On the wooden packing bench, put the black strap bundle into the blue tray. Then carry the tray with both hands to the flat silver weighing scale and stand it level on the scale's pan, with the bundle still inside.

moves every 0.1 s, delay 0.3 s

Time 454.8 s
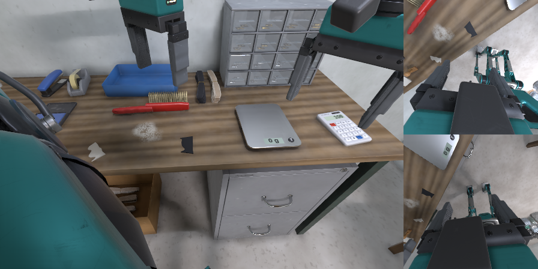C545 R546547311499600500575501434094e588509253 L479545336500600500575500434094e408493316

hold
R500502500 L500502500
R500508500e500508500 L500508500e500508500
R500516500e500517500 L500516500e500517500
R500523500e500522500 L500523500e500522500
R500527500e501524500 L500527500e500523501
R500525500e501523500 L500525500e500523501
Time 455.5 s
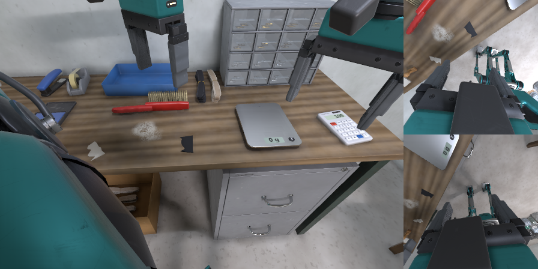C544 R546548311499600500575501434094e588509253 L479545336500600500575500434094e408492316

R500522500e500521500 L500522500e500522500
R500520500e500521500 L500520500e500521500
R500520500e500521500 L500519500e500520500
R500519500e500520500 L500519500e500520500
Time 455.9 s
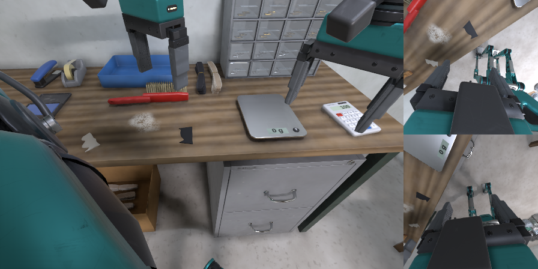C545 R546549311499600500575501434094e589509253 L479547336500600500575500434094e408493316

R500517500e499518500 L500517500e500519499
R500511500e498514500 L500511500e501515498
hold
hold
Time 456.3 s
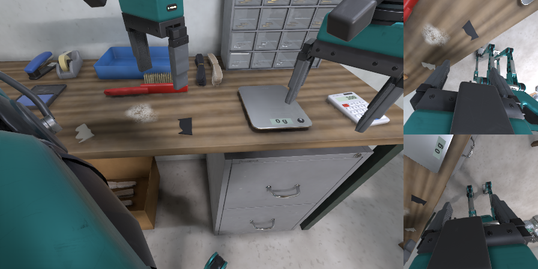C545 R546548311499600500575501434094e589510253 L479546336500600500575500434094e408494316

hold
R500501500
hold
hold
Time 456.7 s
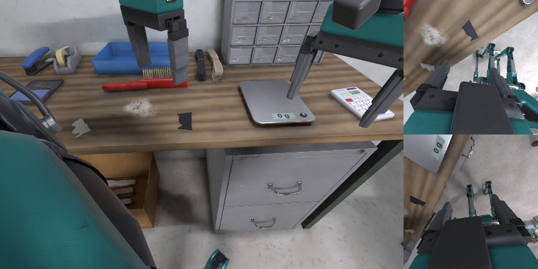C545 R546547311499600500575501434094e588509253 L479544336500600500575500434094e408493316

L499500502
L497499505500500499500
L495499509501500498500e494504498
L493498513501501497500e493504496
L490498517501501497500e491508496
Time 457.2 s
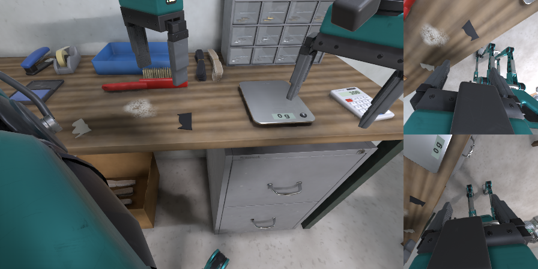C545 R546547311499600500575501434094e588509253 L479544336500600500575500434094e408493316

L487499520502501497500e490511496
L484500522502501496500e489513496
L482501525502502496500e488515496
L480503526502503496500e489517497
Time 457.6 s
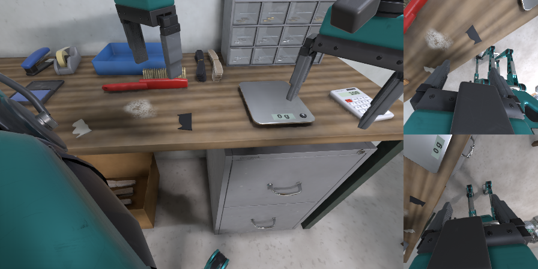C545 R546547311499600500575501434094e588509253 L475544343505600501574497433094e403497314

L478505527502503496500e489519497
L477508527502504497500e491520499
L477512527502505498500e492523501
L477515526501506498500e494522502
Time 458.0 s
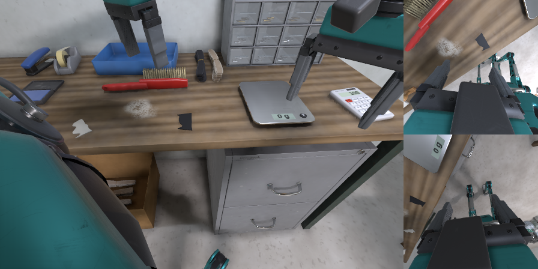C545 R546547311499600500575501434094e588509253 L466545354512599504571494430094e398505313

L478517525501508498500e496523504
L480520524501509499500e498522505
L483522523501510501500e501522508
L485522521501510502500e503520509
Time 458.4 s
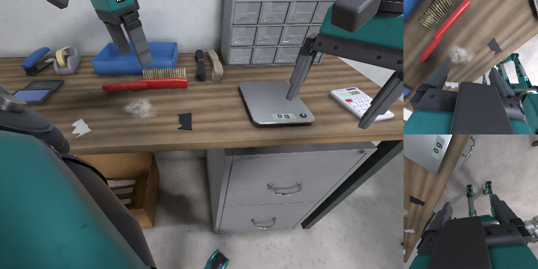C545 R546547311499600500575501434094e588509253 L457549364516599504566493425094e396513313

L488522520501511502500e505518511
L490521519500512503500e507516512
L492519517500512504500e507512512
L492517516501512504500e507509511
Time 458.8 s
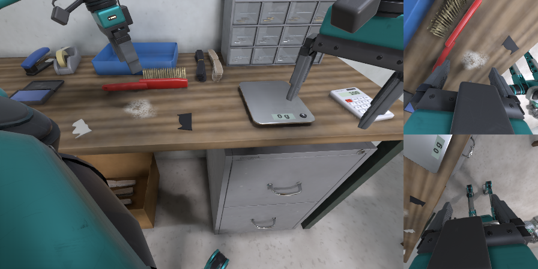C545 R546547311499600500575501434094e588509253 L450558374517598503554493416094e396522316

L493514515501511504500e508507510
L494512514501511505500
L495510513501510505500
L495507511500509505500
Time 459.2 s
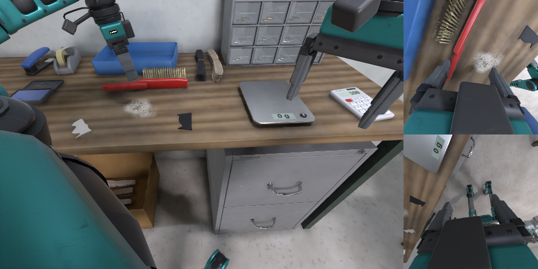C545 R546547311499600500575501434094e588509253 L446567382513599500538496407094e400528321

L496505509500508505500
L497503508501506504500e506499505
L496501507501505503500e504499504
L497501505501504502500e504500504
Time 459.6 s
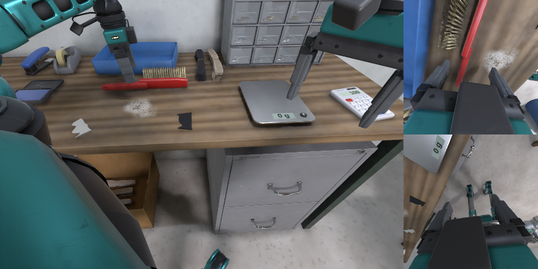C545 R546547311499600500575501434094e588509253 L443571388506600499523498403094e404530326

L499501503500502502500e503501502
Le501500501
hold
hold
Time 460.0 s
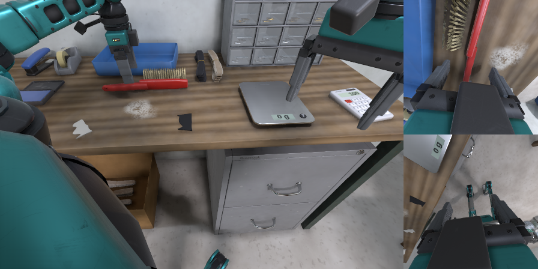C545 R546548311499600500575501434094e588510253 L442573391500600500515500401094e406531328

L500509499500500500460
L500518498500500500460
L499523499500499500460
L500523500500499500460
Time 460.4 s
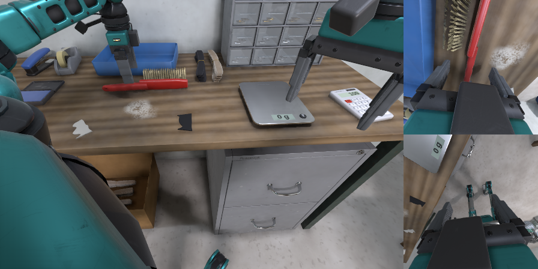C545 R546548311499600500575501434094e588510253 L442574391500600500514500401094e406531328

L500521499
L500516499
L500509500
hold
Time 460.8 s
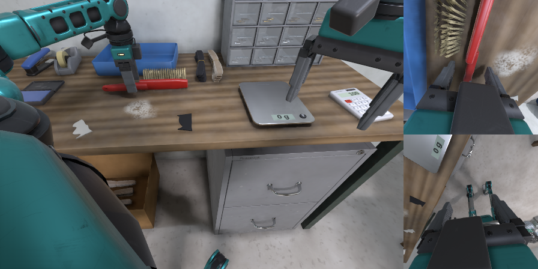C545 R546548311499600500575501434094e588510253 L442584390499600500515500401063e405531327

hold
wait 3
L500500500500500500460
L500500500500500500460
L500500500500500500460
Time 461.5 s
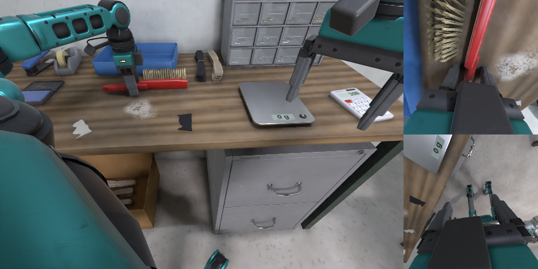C545 R546548311499600500575501434094e589510253 L442586390500600500515500401050e405531327

L500500500500500500461
hold
hold
hold
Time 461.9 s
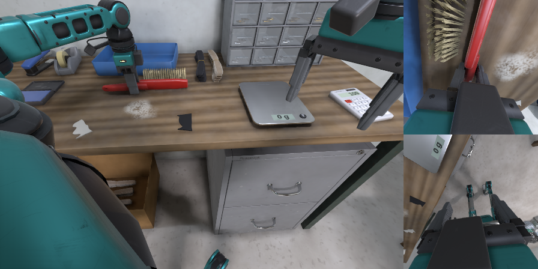C545 R546548311499600500575501434094e589510253 L442586390500600500515500401022e405531327

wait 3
L499490496
L498480489
L494477473
L491480458
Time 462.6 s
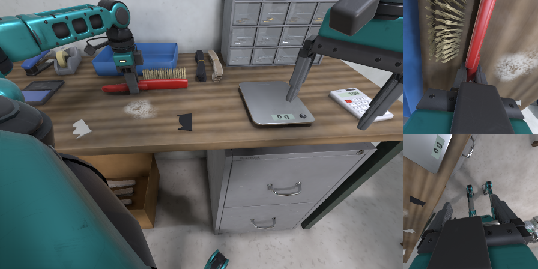C545 R546548311499600500575501434094e588510253 L441585390499600500515500401022e404531326

L488488447500501499500
L487496441e471480452
L487499438e475482449
L487500438e480483447
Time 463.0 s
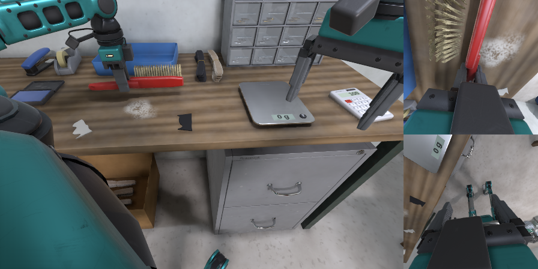C545 R546548311499600500575501434094e588510253 L438577373499600501514501401022e394524314

L487500440e483485443
L488502443e488489444
L491509455499501499500
L494516469
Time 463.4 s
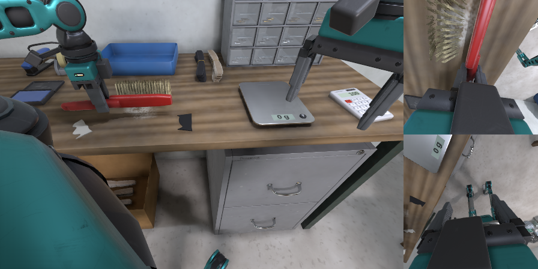C545 R546548311499600500575501434094e588510253 L432577350499600501514501401022e386518297

L497518482
L498516490
L499509496
hold
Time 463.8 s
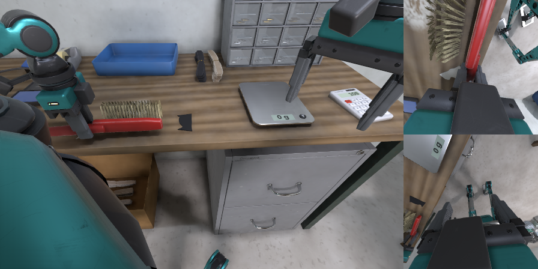C545 R546548311499600500575501434094e589510253 L429583333499600500513500401022e383514278

hold
L500500500500500499524
hold
L500499500
hold
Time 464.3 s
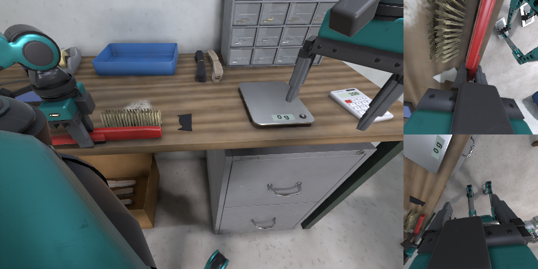C545 R546548311499600500575501434094e589510253 L428586331499600500513500401022e383514276

hold
hold
hold
hold
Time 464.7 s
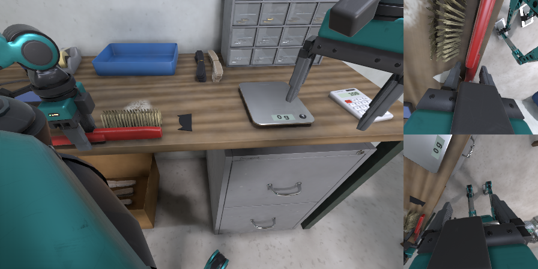C545 R546548311499600500575501434094e589510253 L428586331500600500513500401046e383514276

L500498500
L500489500
L500477501
L502466507e499501500
L503462516501500500500
L507473535501501500500
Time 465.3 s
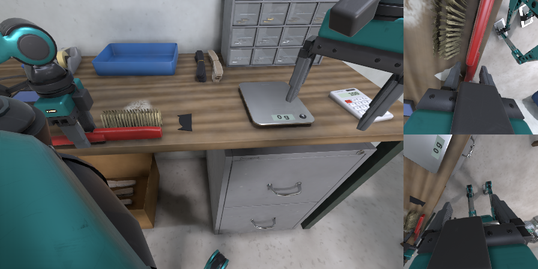C545 R546548311499600500575501434094e589510253 L428583331500600500513500401046e383514275

L511488553500502500500
L513497562500503500500
L513500562501503500500
L513501562502502500500
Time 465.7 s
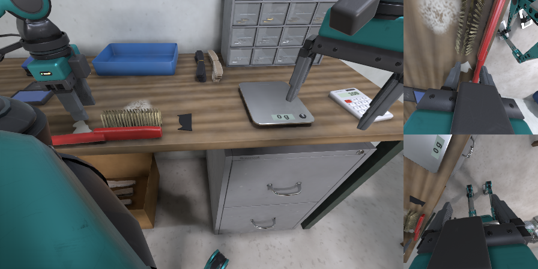C544 R546548311499600500575501434094e588510253 L431569342500600501512501401046e384514281

L513501563502502501500
L513501564502503501500
L513500564502503500500
L513501563502502500500
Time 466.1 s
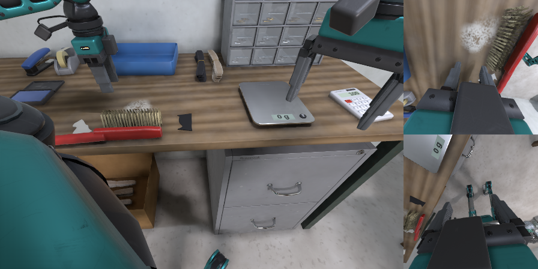C545 R546548311499600500575501434094e589510253 L437569373500600502508502400046e394522313

L513501562503502501500e552523545
L512501557503502501500e553510537
L510499550502502501500e555500530
L507499539502502501500
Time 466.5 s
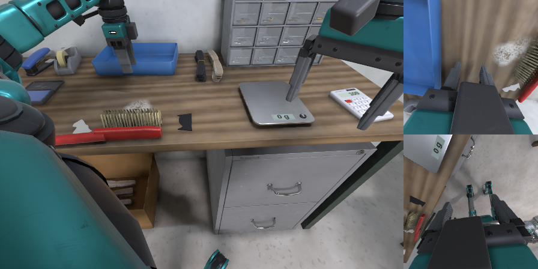C545 R546548311499600500575501434094e589510253 L443569400501600503504503400046e413534334

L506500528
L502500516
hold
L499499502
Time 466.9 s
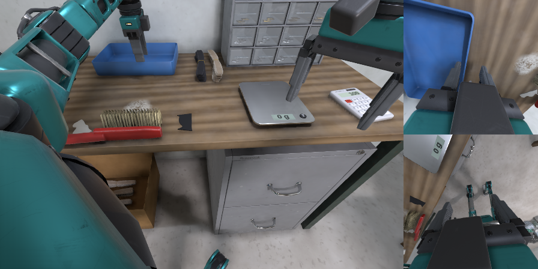C545 R546548311499600500575501434094e588510253 L446569417501600504502504400046e435532344

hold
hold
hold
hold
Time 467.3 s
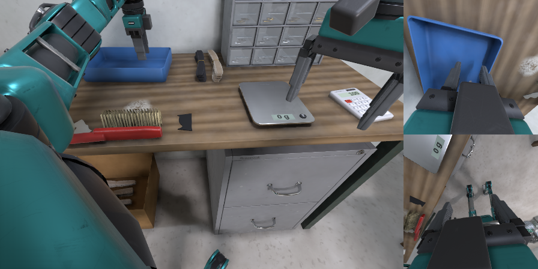C545 R546548311499600500575501434094e589510253 L447569419500600505502505400046e437531345

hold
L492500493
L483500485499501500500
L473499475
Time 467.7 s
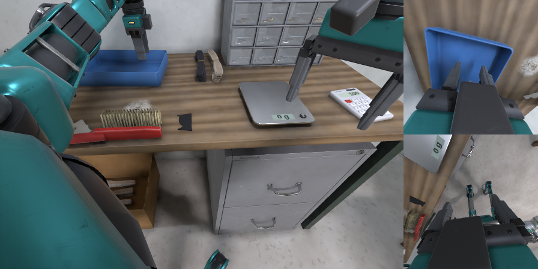C545 R546548311499600500575501434094e588510253 L447569419500600505502505400046e437531345

L467499468499501500500
L461498463499501500500
L463500464498501500500
L475511476
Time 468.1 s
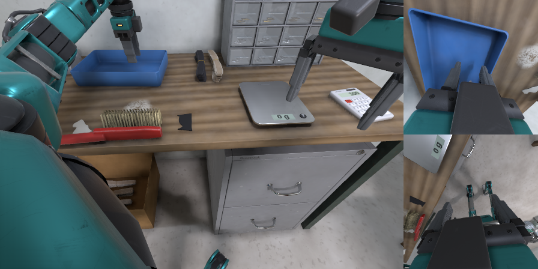C545 R546548311499600500575501434094e588510253 L438569411500600505501505400046e425534340

L489523489
L496524497
L498518499
L500510500
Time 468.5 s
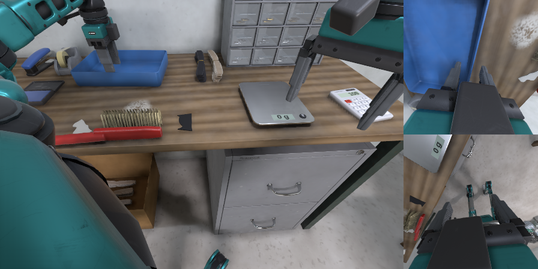C544 R546548311499600500575501434094e589510253 L425572399499600503499503400046e406531328

hold
L500500500
hold
L500500500500500500460
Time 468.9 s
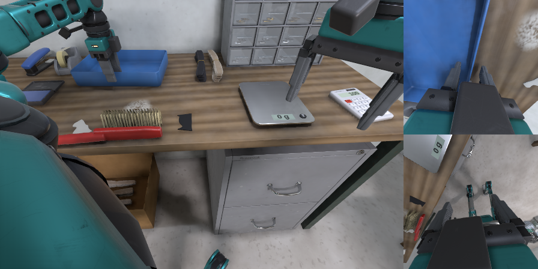C545 R546548311499600500575501434094e588510253 L424578398500600503499503400046e404530326

L500500500500500500460
L500500500500500500460
hold
L500500500500500500464
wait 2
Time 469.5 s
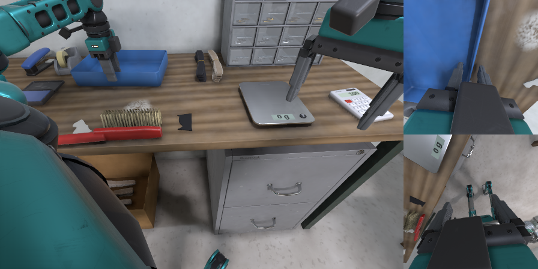C545 R546548311499600500575501434094e588510253 L424578398500600503499503400032e404530326

hold
hold
hold
hold
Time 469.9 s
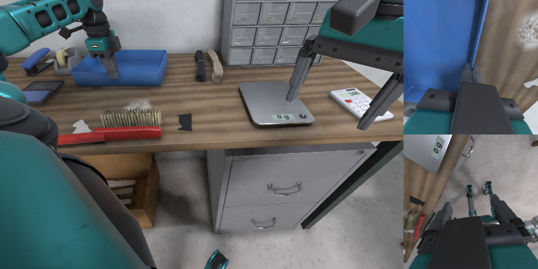C545 R546548311499600500575501434094e588510253 L424578398500600503499503400004e404530326

hold
L506500493
L513500485500499500500
L520500476500498500500
L526500470500498500500
L529500466500498500500
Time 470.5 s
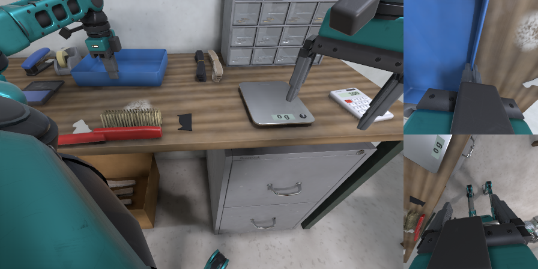C545 R546548311499600500575501434094e588510253 L426578396500600502500502400004e402529324

L529500465500497500500
L529500464e492493489
L527500462500498500500e492496489
L524500460
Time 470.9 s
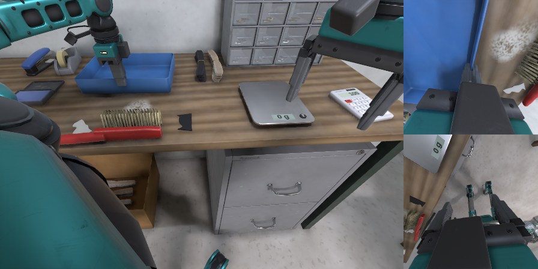C545 R546548311499600500575501434094e588510253 L438578382500600502504502400004e398524319

L521500459
L521500460
L525500464
L534500478
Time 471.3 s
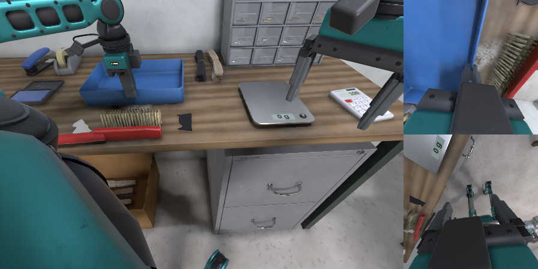C545 R546548311499600500575501434094e588510253 L448578367499600503507503400004e395522315

L542500494
L543500502
L538500503
L529500502
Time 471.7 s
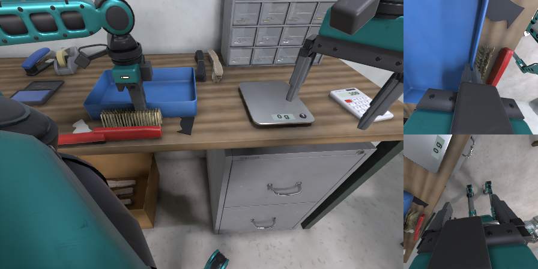C545 R546547311499600500575501434094e588510253 L462578353499600502507502400004e399525320

L520500502
L510500501
hold
hold
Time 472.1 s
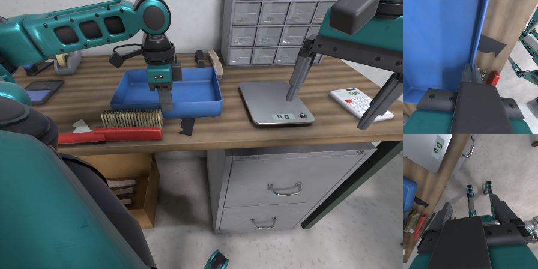C545 R546547311499600500575501434094e588510253 L477578353499600502506502400004e409534330

L500500500501500499540
L500500500501500499540
L500500501501500500540
L500500501500500500540
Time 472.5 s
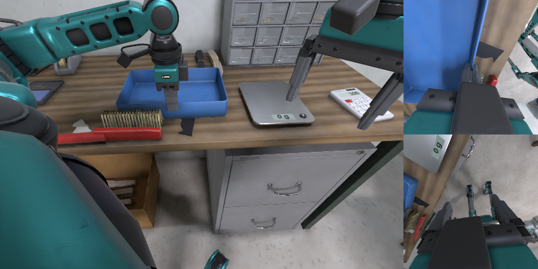C545 R546547311499600500575501434094e588510253 L478578354499600502506502400004e409534331

L500500500500500500534
hold
hold
hold
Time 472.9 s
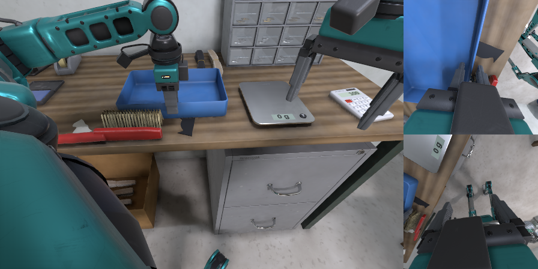C545 R546547311499600500575501434094e588510253 L479578354500600502506503400034e409534331

hold
hold
L500498500
L500489500
L501477501500499499500
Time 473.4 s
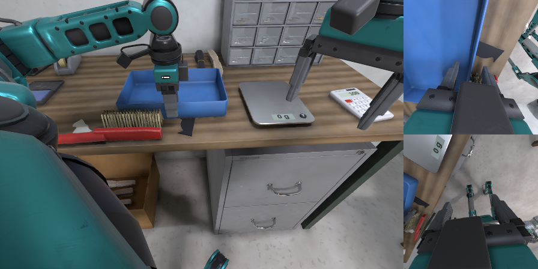C545 R546547311499600500575501434094e588510253 L478578354500600503506503400054e409534330

L503468508501494498500
L505466518503488497500e511498509
L509477531505480496500
L512491543507474494500
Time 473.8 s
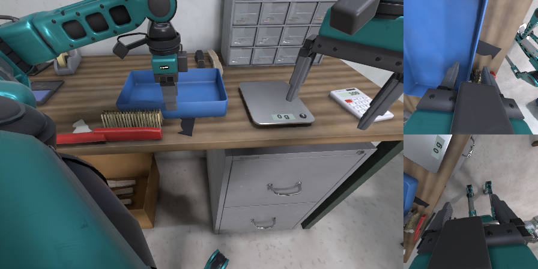C545 R546547311499600500575501434094e588510253 L479571354500600503508503400054e410534331

L513498549507471492500
L513499550508470492500
L513500551509470493500
L513502552509470493500
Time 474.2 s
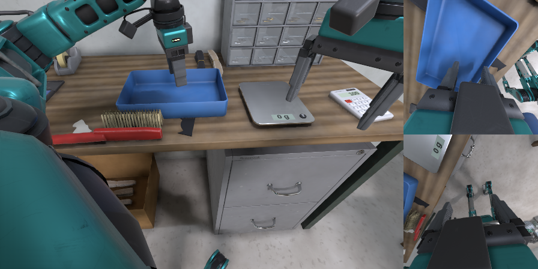C545 R546548311499600500575501434094e588510253 L484563372507599513545509411054e418535336

L512504554508470492500
L512506555508470492500
L513508557509470492500
L514509558509470493500e537501510
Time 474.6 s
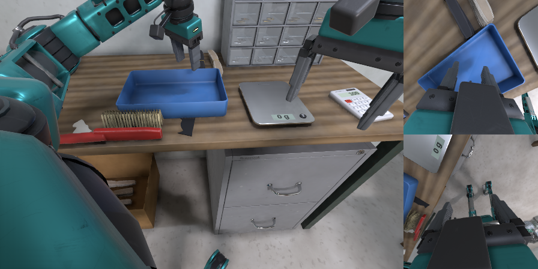C545 R546548311499600500575501434094e588510253 L489564395508596528581510442054e428538341

L512510555509472493500
L511509549508475494500
L508508536506481496500
L505505524505488497500
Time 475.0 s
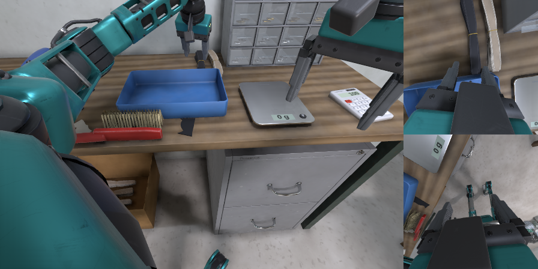C545 R546548311499600500575501434094e588510253 L495567419503591541599505483054e444539346

L502502513503494498500
hold
hold
hold
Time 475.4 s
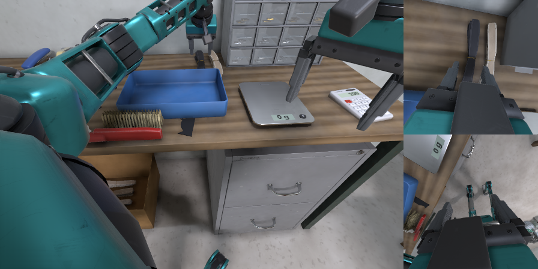C545 R546548311499600500575501434094e589510253 L497570430498589546600500504054e455539347

L499511505
L499521510
L500526511
L499526509500499500500
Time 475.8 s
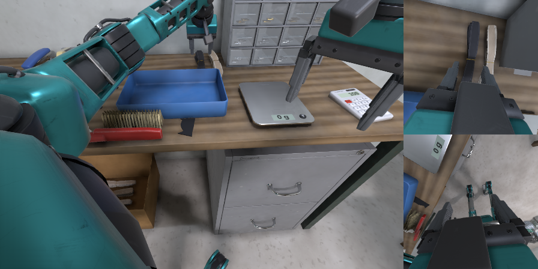C545 R546548311499600500575501434094e589510253 L497570431498588547600500504054e456538347

L499524507
L500520505
L500511502
hold
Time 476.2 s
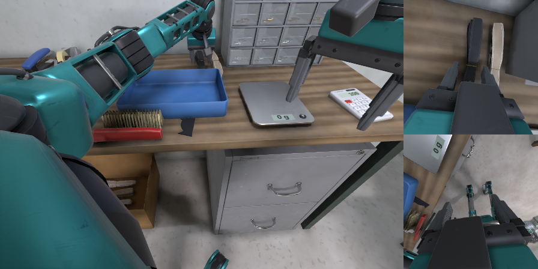C545 R546548311499600500575501434094e589510253 L497581435498589546600500505054e460541347

hold
hold
L500500500500500500493
hold
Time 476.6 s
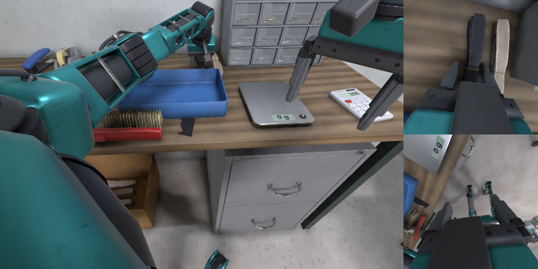C545 R546548311499600500575501434094e589510253 L497585436498588547600500505054e462543347

hold
L500500500500500500493
L500500500500500500493
L500500500500500500493
L500500500500500500493
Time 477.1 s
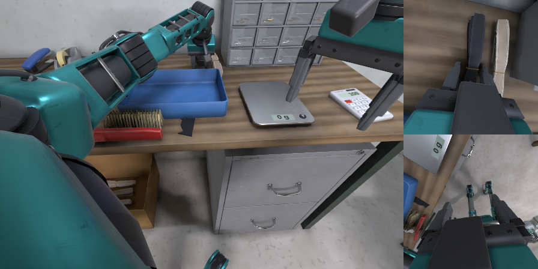C545 R546548311499600500575501434094e589510253 L497585436498588547600500505044e462543346

L500500500500500500493
L500500500500500500493
L500500500500500500493
L500500500500500500493
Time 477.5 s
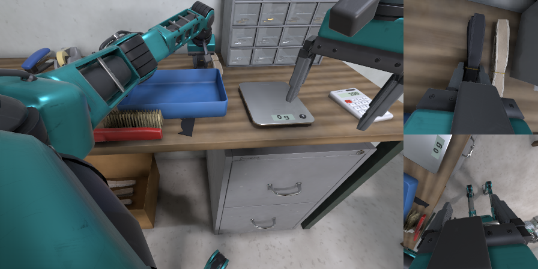C545 R546548311499600500575501434094e589510253 L497585436498588547600500505030e462543346

hold
L500500500500500500493
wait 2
L500489499
L500477498
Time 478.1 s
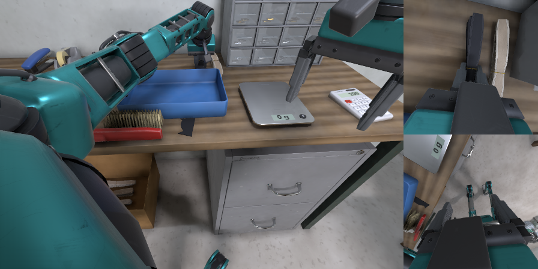C545 R546548311499600500575501434094e589510253 L497585436498588547600500505024e462543346

L500464496
L501454494
L501446491
L500443488500501501500e495476501
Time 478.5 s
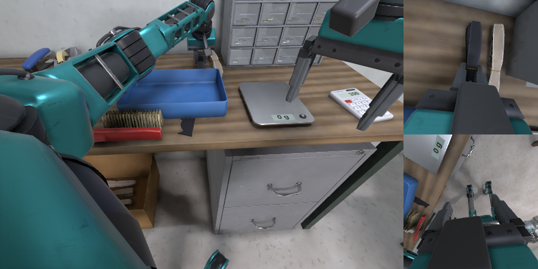C545 R546548311499600500575501434094e589510253 L497579435498588547600500505024e461541347

L495445482500506501500e483479500
L490451476500512500500
L484468470500521499500
L478486465499528500500
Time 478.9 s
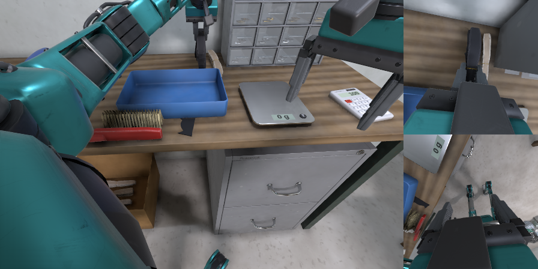C545 R546548311499600500575501434094e588510253 L497555431498588547600500503023e459532348

L475498464499531500500
L475502464499531500500
L475504464499531500500
L475504464499531500500
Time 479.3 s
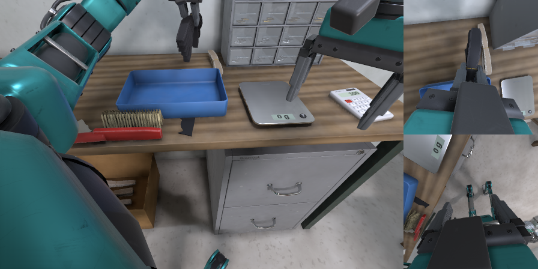C545 R546548311499600500575501434094e589510253 L488543415517588544593500464023e436532344

L475503464499531500500
L475503464500532500500
L474503463500532500500
L474503463499531499500
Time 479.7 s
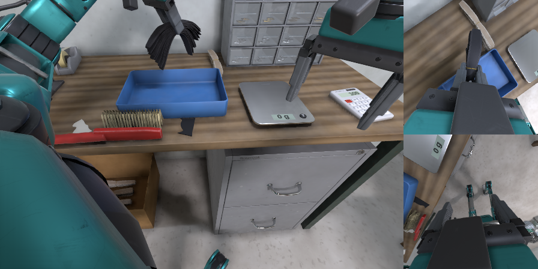C545 R546548311499600500575501434094e589510253 L478544401532588534572500430023e420533338

L476503466499528499500
L479502471500525500500
L484502478500519500500
L489502485499513500500
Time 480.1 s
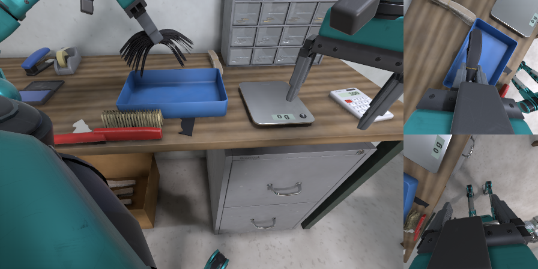C545 R546548311499600500575501434094e589510253 L466546384545588514528500404023e400527322

L494501492499507500500
hold
hold
hold
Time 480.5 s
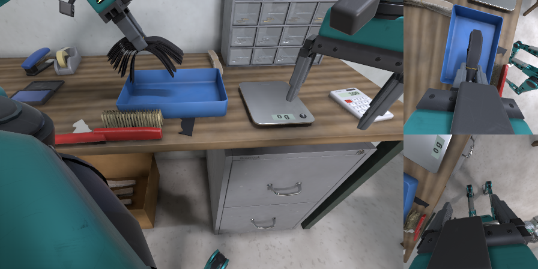C545 R546548311499600500575501434094e588510253 L460546377547588503507500400023e397524317

hold
hold
hold
hold
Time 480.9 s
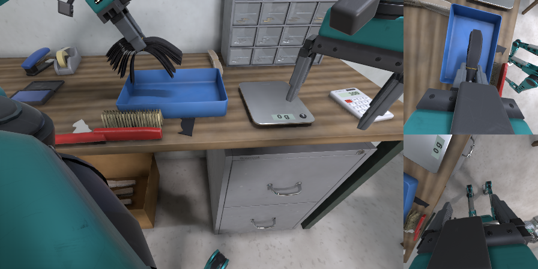C545 R546548311499600500575501434094e588510253 L460546377547588503507500400023e397524317

hold
hold
L501510500
L504521500500500501500
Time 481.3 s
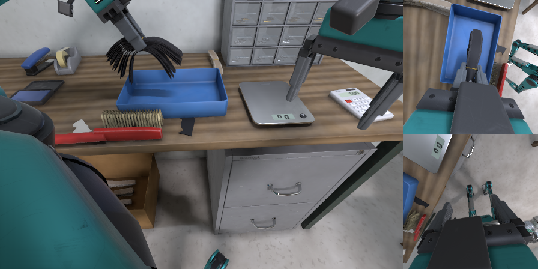C545 R546548311499600500575501434094e588510253 L460546377547588503507500400023e397524317

L508530501
L512535501500500501500
L518535502
L524532502
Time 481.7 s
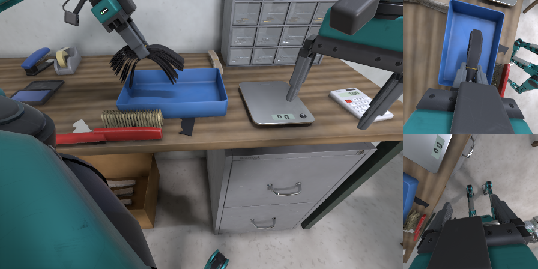C545 R546548311499600500575501434094e588510253 L462553377546589503507500400023e396523316

L527530502
L526529502
L522528501
L518526501
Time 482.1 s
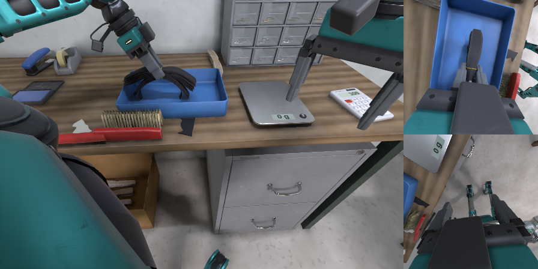C545 R546548311499600500575501434094e588510253 L472569378545589503507500400023e399526320

L511523501
L505517501
L501509500
hold
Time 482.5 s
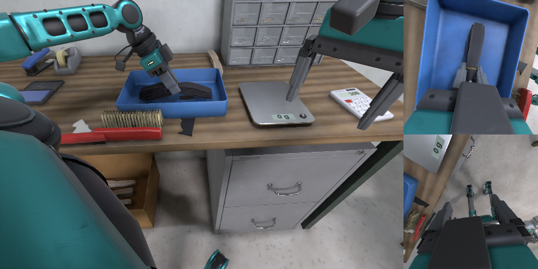C545 R546548311499600500575501434094e588510253 L480581378546589503507500400023e403530325

hold
R497501504501505503460 L500500500500500500521
R493503508502511506460
R489505513503517510460
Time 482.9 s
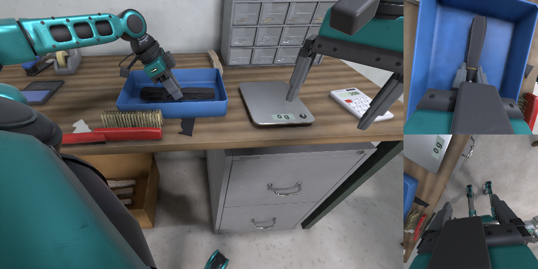C545 R546548311499600500575501434094e588510253 L480583378546589503507500400023e403530325

R485506517504521513460 L499498500
R483507520505525515463 L497488500
R483507521505527516500 L495475500500499501500
R484506521505527516500 L490463500499496501500
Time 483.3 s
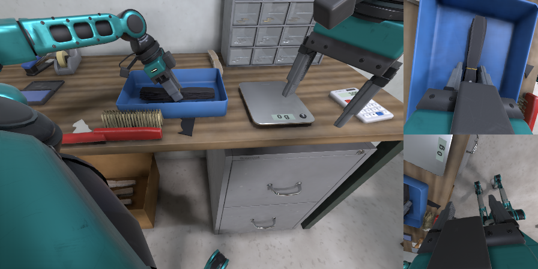C545 R543549316489599505560511421077e589512254 L480583378546589503507500400043e403530325

R484506522506527516500 L484459501498491502500
R484506522506527516500 L478472504495482504500
R485506523506527517500 L476488506493474505500
R485506523505527517500 L474498508492470506500
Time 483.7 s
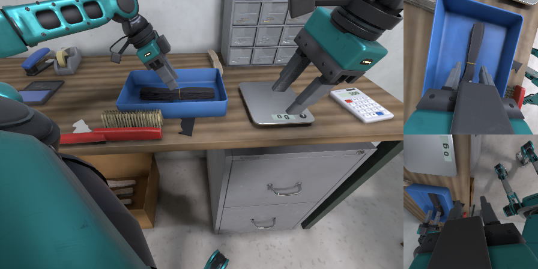C545 R534552326469592523513528405044e591519254 L475569378544590505514499401044e401527323

R486505522505527516500 L473501507491469507500
R486505523505527516500 L474502507491468507500
R487506523505527516500 L474501507492468507500
R487505522506527516500 L474501506492469506500
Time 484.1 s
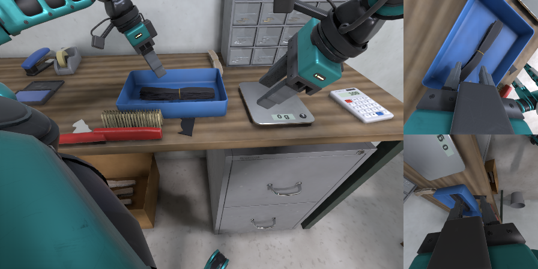C545 R528555336461581545467533412044e592525254 L464566381532594510555491417044e399525321

R487505522506527516500 L474502505491469506500
R488505522505527516500 L474501505491469507500
R489505522505527516500 L474501506492469507500
R490505522506528517500 L475501505492471506500
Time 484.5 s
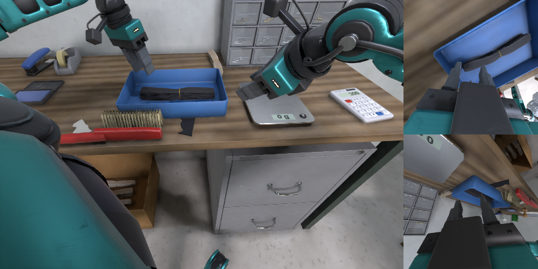C545 R522557346466567566428526436044e590529256 L453566384517598510588489453044e399525321

R490506522505528516500 L478501504493474506500
R491508524505525515500 L485505502495481504500
R492511525504521513500 L491507501497489503500
R495513522502513507500 L496505500499495502500
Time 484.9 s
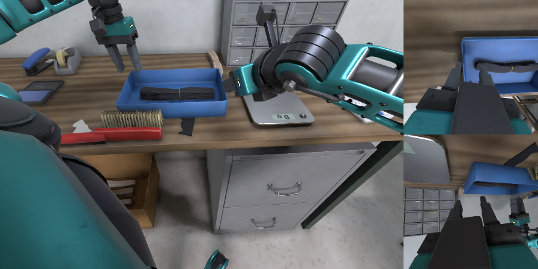C545 R518559355479556580406511468044e584534260 L443566386506600503599494492044e401527323

R498513518501505502500
R501508510 L500500500
hold
hold
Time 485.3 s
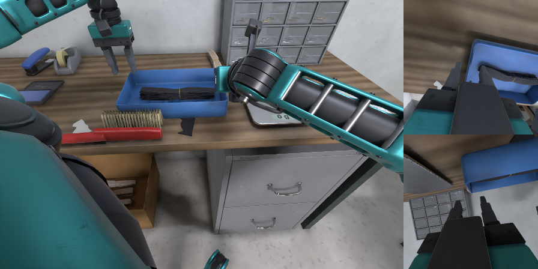C545 R515565366492550586400497493044e571543266 L439569386502600500600498508044e402528324

R499508504 L500508501
R499515509500501500500 L500517502500501499500
R499520510 L500522501
R499520508 L500522500500501500500
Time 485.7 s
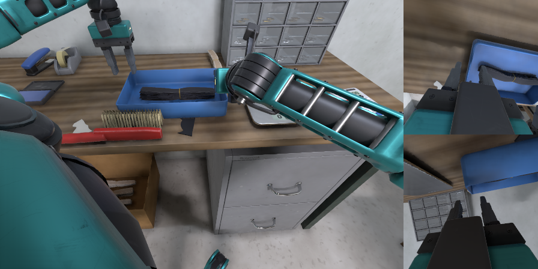C545 R515567367492550586400497493044e569544266 L439570387502600501600498507044e402528324

R500519506 L500520500
R499515505 L500516500
R499508503 L500508500
hold
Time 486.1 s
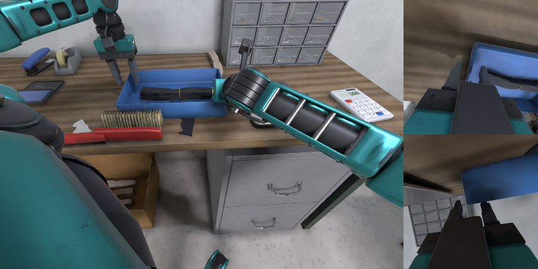C545 R515576371493550586400497494044e565549267 L439579387502600500600498506044e401527323

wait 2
R500500500500500500460 L500500500500500500460
R500500500500500500460 L500500500500500500460
R500500500500500500460 L500500500500500500460
L500500500500500500464
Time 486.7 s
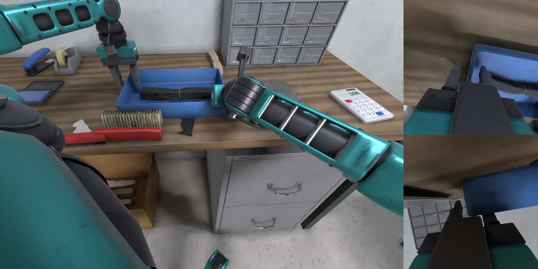C545 R514578372493550586400497494044e564550267 L439582387503600500600497506044e401527323

hold
R500500500500500500462
hold
hold
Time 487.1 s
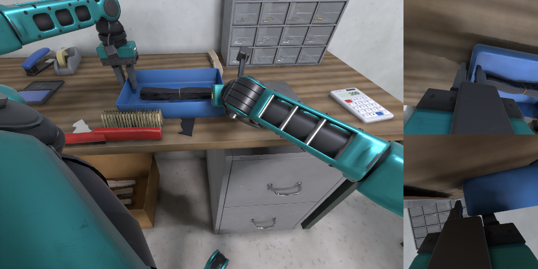C545 R514578372493550586400497494034e564550267 L439582387503600500600497506014e401527323

hold
hold
hold
hold
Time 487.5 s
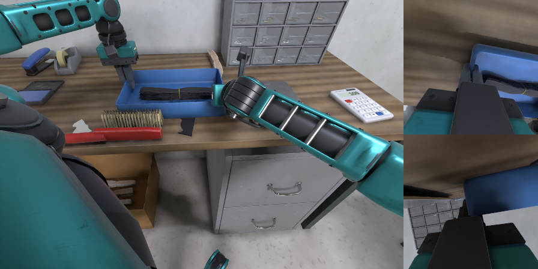C545 R514578372493550586400498494009e564550267 L439582387503600500600497506008e401527323

R500490500 L500491500
R501480500 L502480500
R508471500 L509471500
R518469500 L519469501
R534479501 L535479501
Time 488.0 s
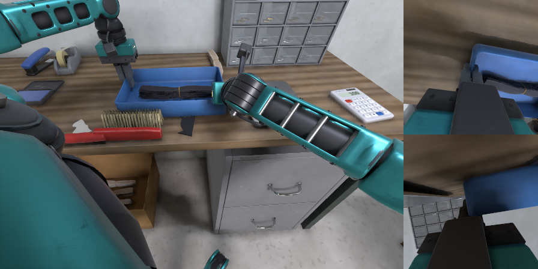C545 R515574372494550586400498494008e565547267 L440577387503600500600497506008e401527323

R547492501 L548492501
R555499501 L555499501500500500500
R555499501e530495484 L556499501
R555499501 L556499502
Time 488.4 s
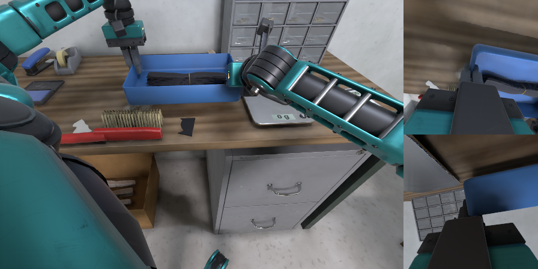C545 R526565372494550586400498494008e571543266 L451569387502600500600497506008e406532328

R555499501 L556500501e538504519
R555500502 L556500501e538496517
R554499501 L555499501e539493515
R554500501 L555500501e541491513
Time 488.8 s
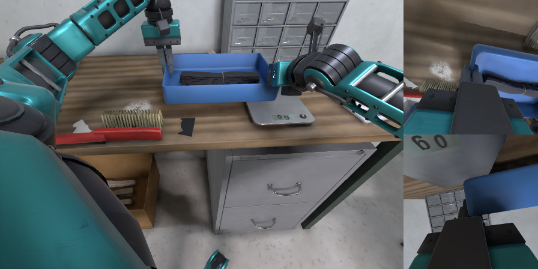C545 R553565372493550586400498494008e586541257 L478569387502600500600498506008e427540341

R553500501 L554500501
R548501501 L549501501
R539504501 L541505501
R523510501 L524510501
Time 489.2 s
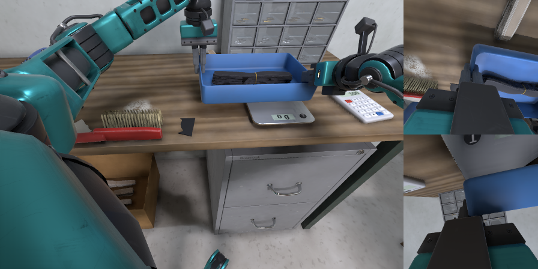C545 R578565373493550586400497494008e593540253 L502569388502600500600498506008e445538346

R508513500 L509513500
R499510500 L501509500
hold
hold
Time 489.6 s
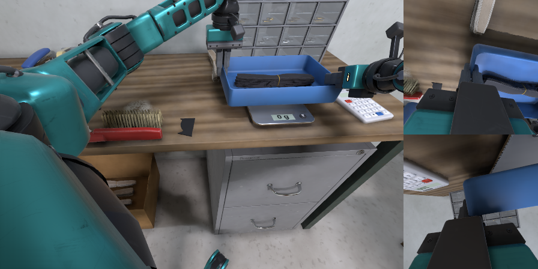C545 R589569373494550587400498494008e593542252 L514573388502600500600498506008e455539347

hold
R499504499 L500503500
R499508499 L500507500
R499509500 L501509500
R499508500 L500508500
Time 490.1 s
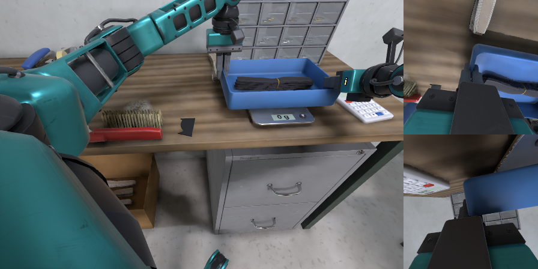C545 R589570373494550587400498494008e593543252 L514574388502600500600498506008e455540347

hold
hold
hold
R499501500499499500536 L501501500500500500540
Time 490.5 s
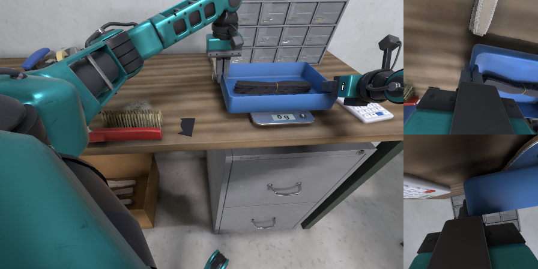C545 R589573373494550587400498494008e592545252 L514577388502600500600498506008e455541347

L501501500500500500540
L501501500500500500540
L499500500500500500538
hold
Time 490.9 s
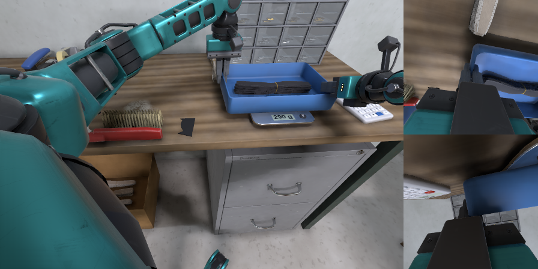C545 R589573373493550587400498494013e592545252 L514577388503600500600497506009e455541347

hold
hold
L500500500
hold
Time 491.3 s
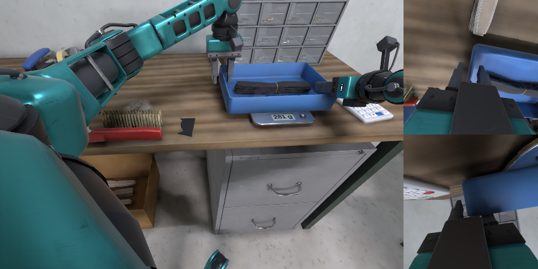C545 R589573373493550586400498493044e592545252 L514577388503600500600497506044e455541347

hold
R500496498 L500494499
R501487495 L500484497
R501478491 L496475493500502500500
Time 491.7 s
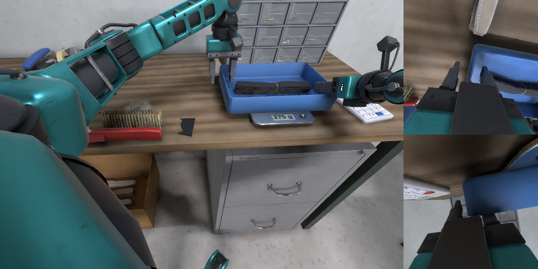C545 R589573373493550586400498493044e592545252 L514577388503600500600497506051e455541347

R501473486 L489470488500506500500e487485501
R502472476 L475477481500512500500e467479499
R503474463 L460491472500520501500e449488493
R502478458 L450503467500525501500e440497486
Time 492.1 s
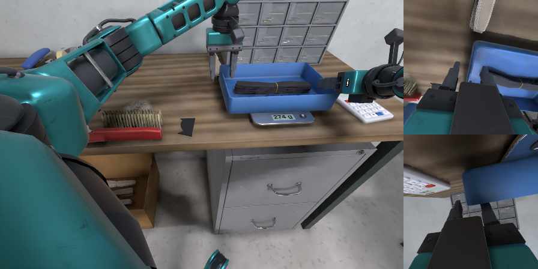C545 R589567370493550586400498493044e597541248 L513569386503600500600497504051e452537347

R502482459 L448507465500527500500
R501486467 L447506465499527500500
R501491477 L447505465499527501500
R500495487 L448506465499527501500
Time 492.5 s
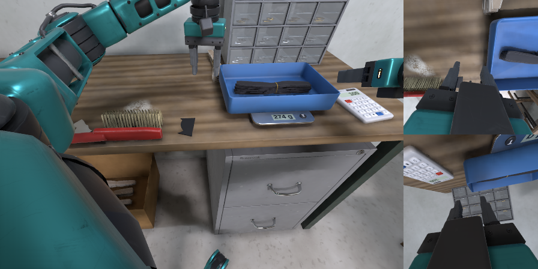C545 R590557357493550586400498494044e606537237 L498566376502600501598498478051e434534344

L448506465499527501500
L447505466500527501500
L447505466500527501500
L448505465500527501500
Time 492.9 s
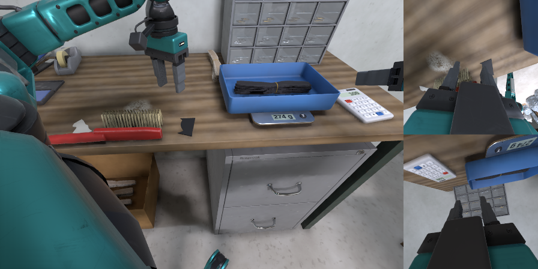C545 R591552346493550586400498493044e611536227 L472568359502600500578499437051e404529326

L448505465499527501500e469485434
L450505467499525501500e476491433
L455505470500523500500e484498436
L463503476500520500500
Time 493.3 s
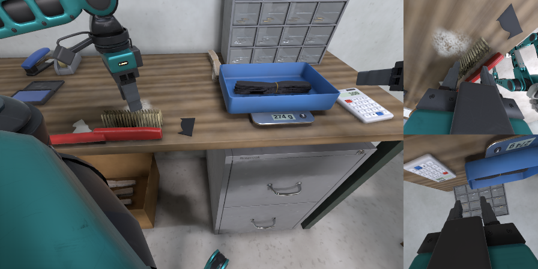C545 R591552346493550586400498493044e611536227 L449571344501600500546500411051e387521298

L474502483500514501500
L485502490499508501500
L493501496
hold
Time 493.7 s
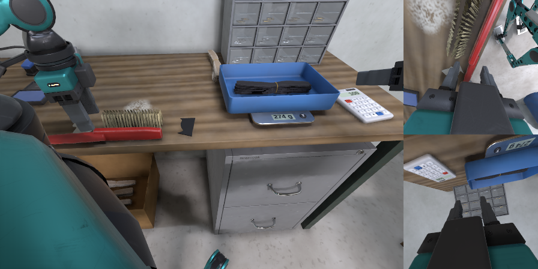C545 R591552346493550586400498493044e611536228 L431572332501600500516500401051e382521275

hold
hold
L500509501
L500518502
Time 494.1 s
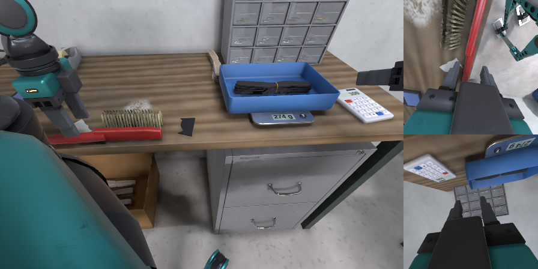C545 R591552346493550586400498493044e611536227 L428573330500600500511500401051e382521273

L500523502500501500500
L500523501
L500520500e499505501
L500516500e499505501
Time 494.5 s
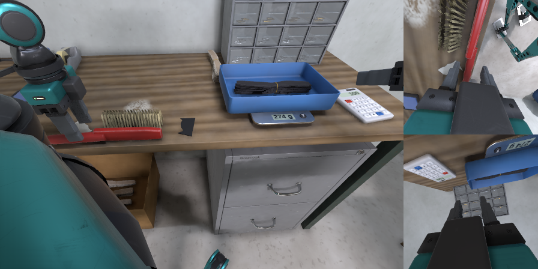C545 R591552346493550586400498493044e611535227 L428578330500600499511499401051e382521273

L500509500e500501501
L500503500
hold
hold
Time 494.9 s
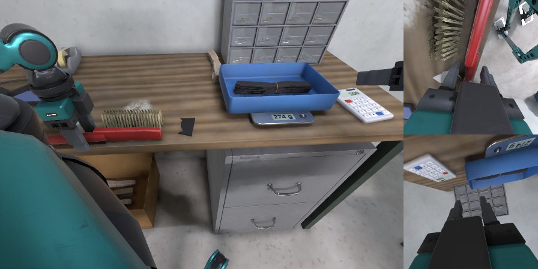C545 R591552346493550586400498493044e611536227 L428586330500600500510499401051e382522274

L500500500500500500460
L500500500500500500460
L500500500500500500460
hold
L500500500500500500460
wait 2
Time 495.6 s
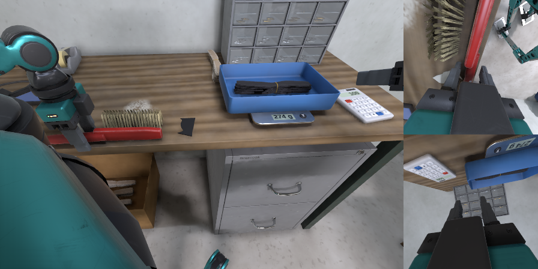C545 R591552346493550586400498493044e611536227 L428586331500600500510500401041e382522274

hold
hold
hold
L501490504
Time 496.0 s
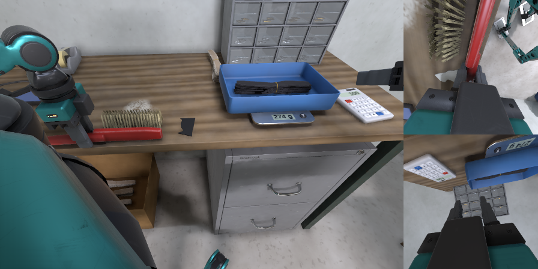C545 R591552346493550586400498493044e611535227 L428586331500600500511500401022e382522274

L503480511
L507478528
L509482544500499500500
L512489555500498500500e511508555
L514496560501498499500
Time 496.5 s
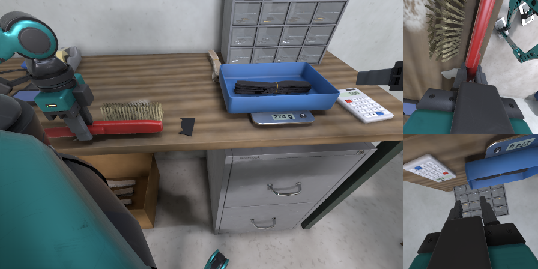C545 R591552346493550586400498493044e611536228 L429581334500600500510500401022e382521277

L514499562
L514500562501499500500
L514500562501498500500
L513502558
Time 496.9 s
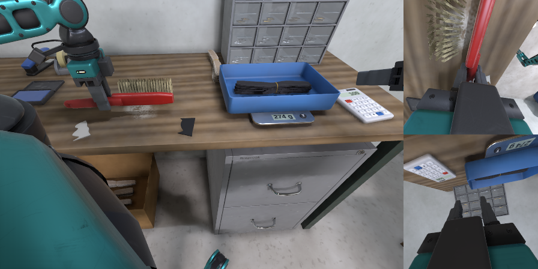C545 R591552346493550586400498493044e611535227 L434577358500600499513499401022e387524299

L510510544
L506517529
L502519517
L501517509
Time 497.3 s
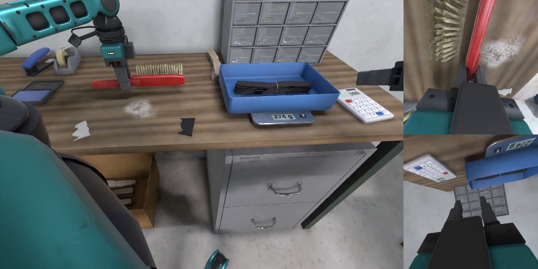C545 R591552346493550586400498493044e611535227 L440579384500600498515498401022e399529321

L500510503
hold
hold
R500500500
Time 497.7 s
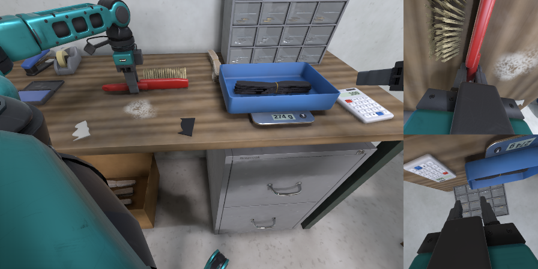C545 R591552346493550586400498493044e611535227 L442586390500600500515500401022e405531327

L499501500500499500540
L499501500500499500540
L499501500500500500540
L500500500500500500540
hold
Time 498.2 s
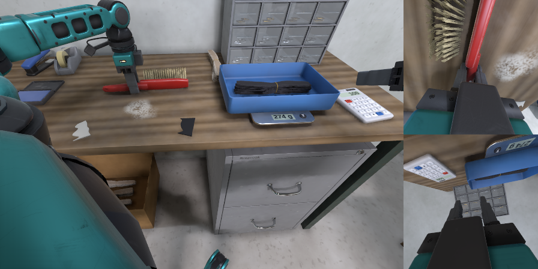C545 R591552346493550586400498493044e611536228 L442586390500600500515500401026e405531327

hold
hold
hold
hold
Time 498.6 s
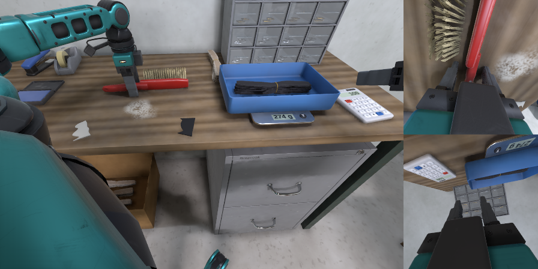C545 R591552346493550586400498493044e611535227 L441587390500600500515500401062e405531327

hold
L500499500
L500492500
L500482500
L500472497
L501465493
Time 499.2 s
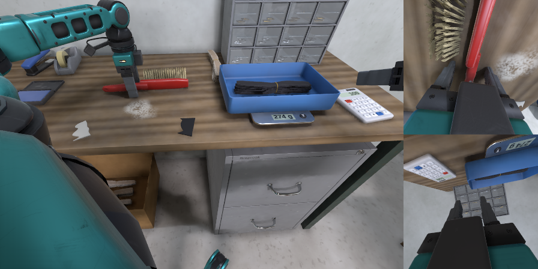C545 R591552346493550586400498493044e611535227 L442585390500600500515500401070e405531327

L501465486
L501469482
L501478483
L501486488
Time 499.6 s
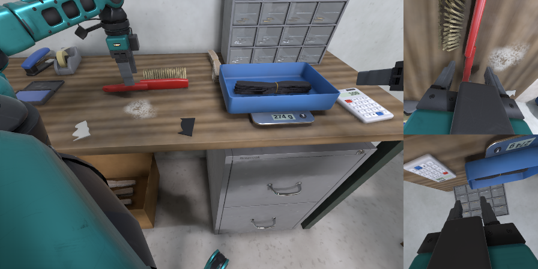C545 R591552346493550586400498493044e611535227 L442571387500600500515500401070e403530325

L501493494
hold
hold
hold
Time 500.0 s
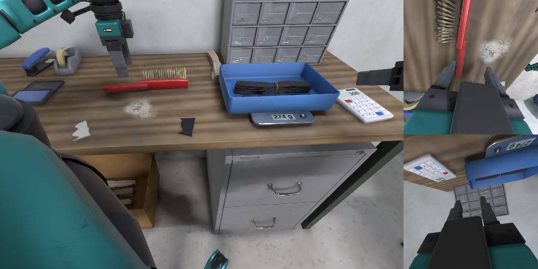C545 R591552346493550586400498493044e611535227 L442564382500600500515500401070e402529323

hold
hold
hold
hold
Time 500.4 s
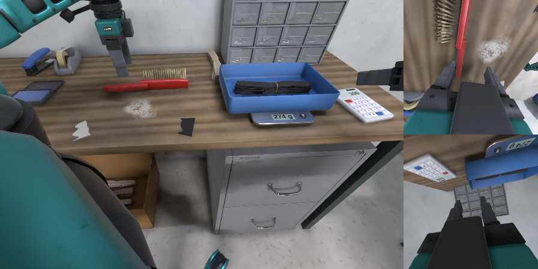C545 R591552346493550586400498493044e611535227 L442564382500600500515500401070e402529323

hold
hold
hold
hold
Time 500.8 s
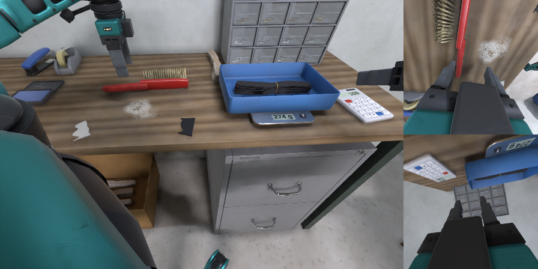C545 R591552346493550586400498493044e611535227 L442564382500600500515500401070e402529323

done
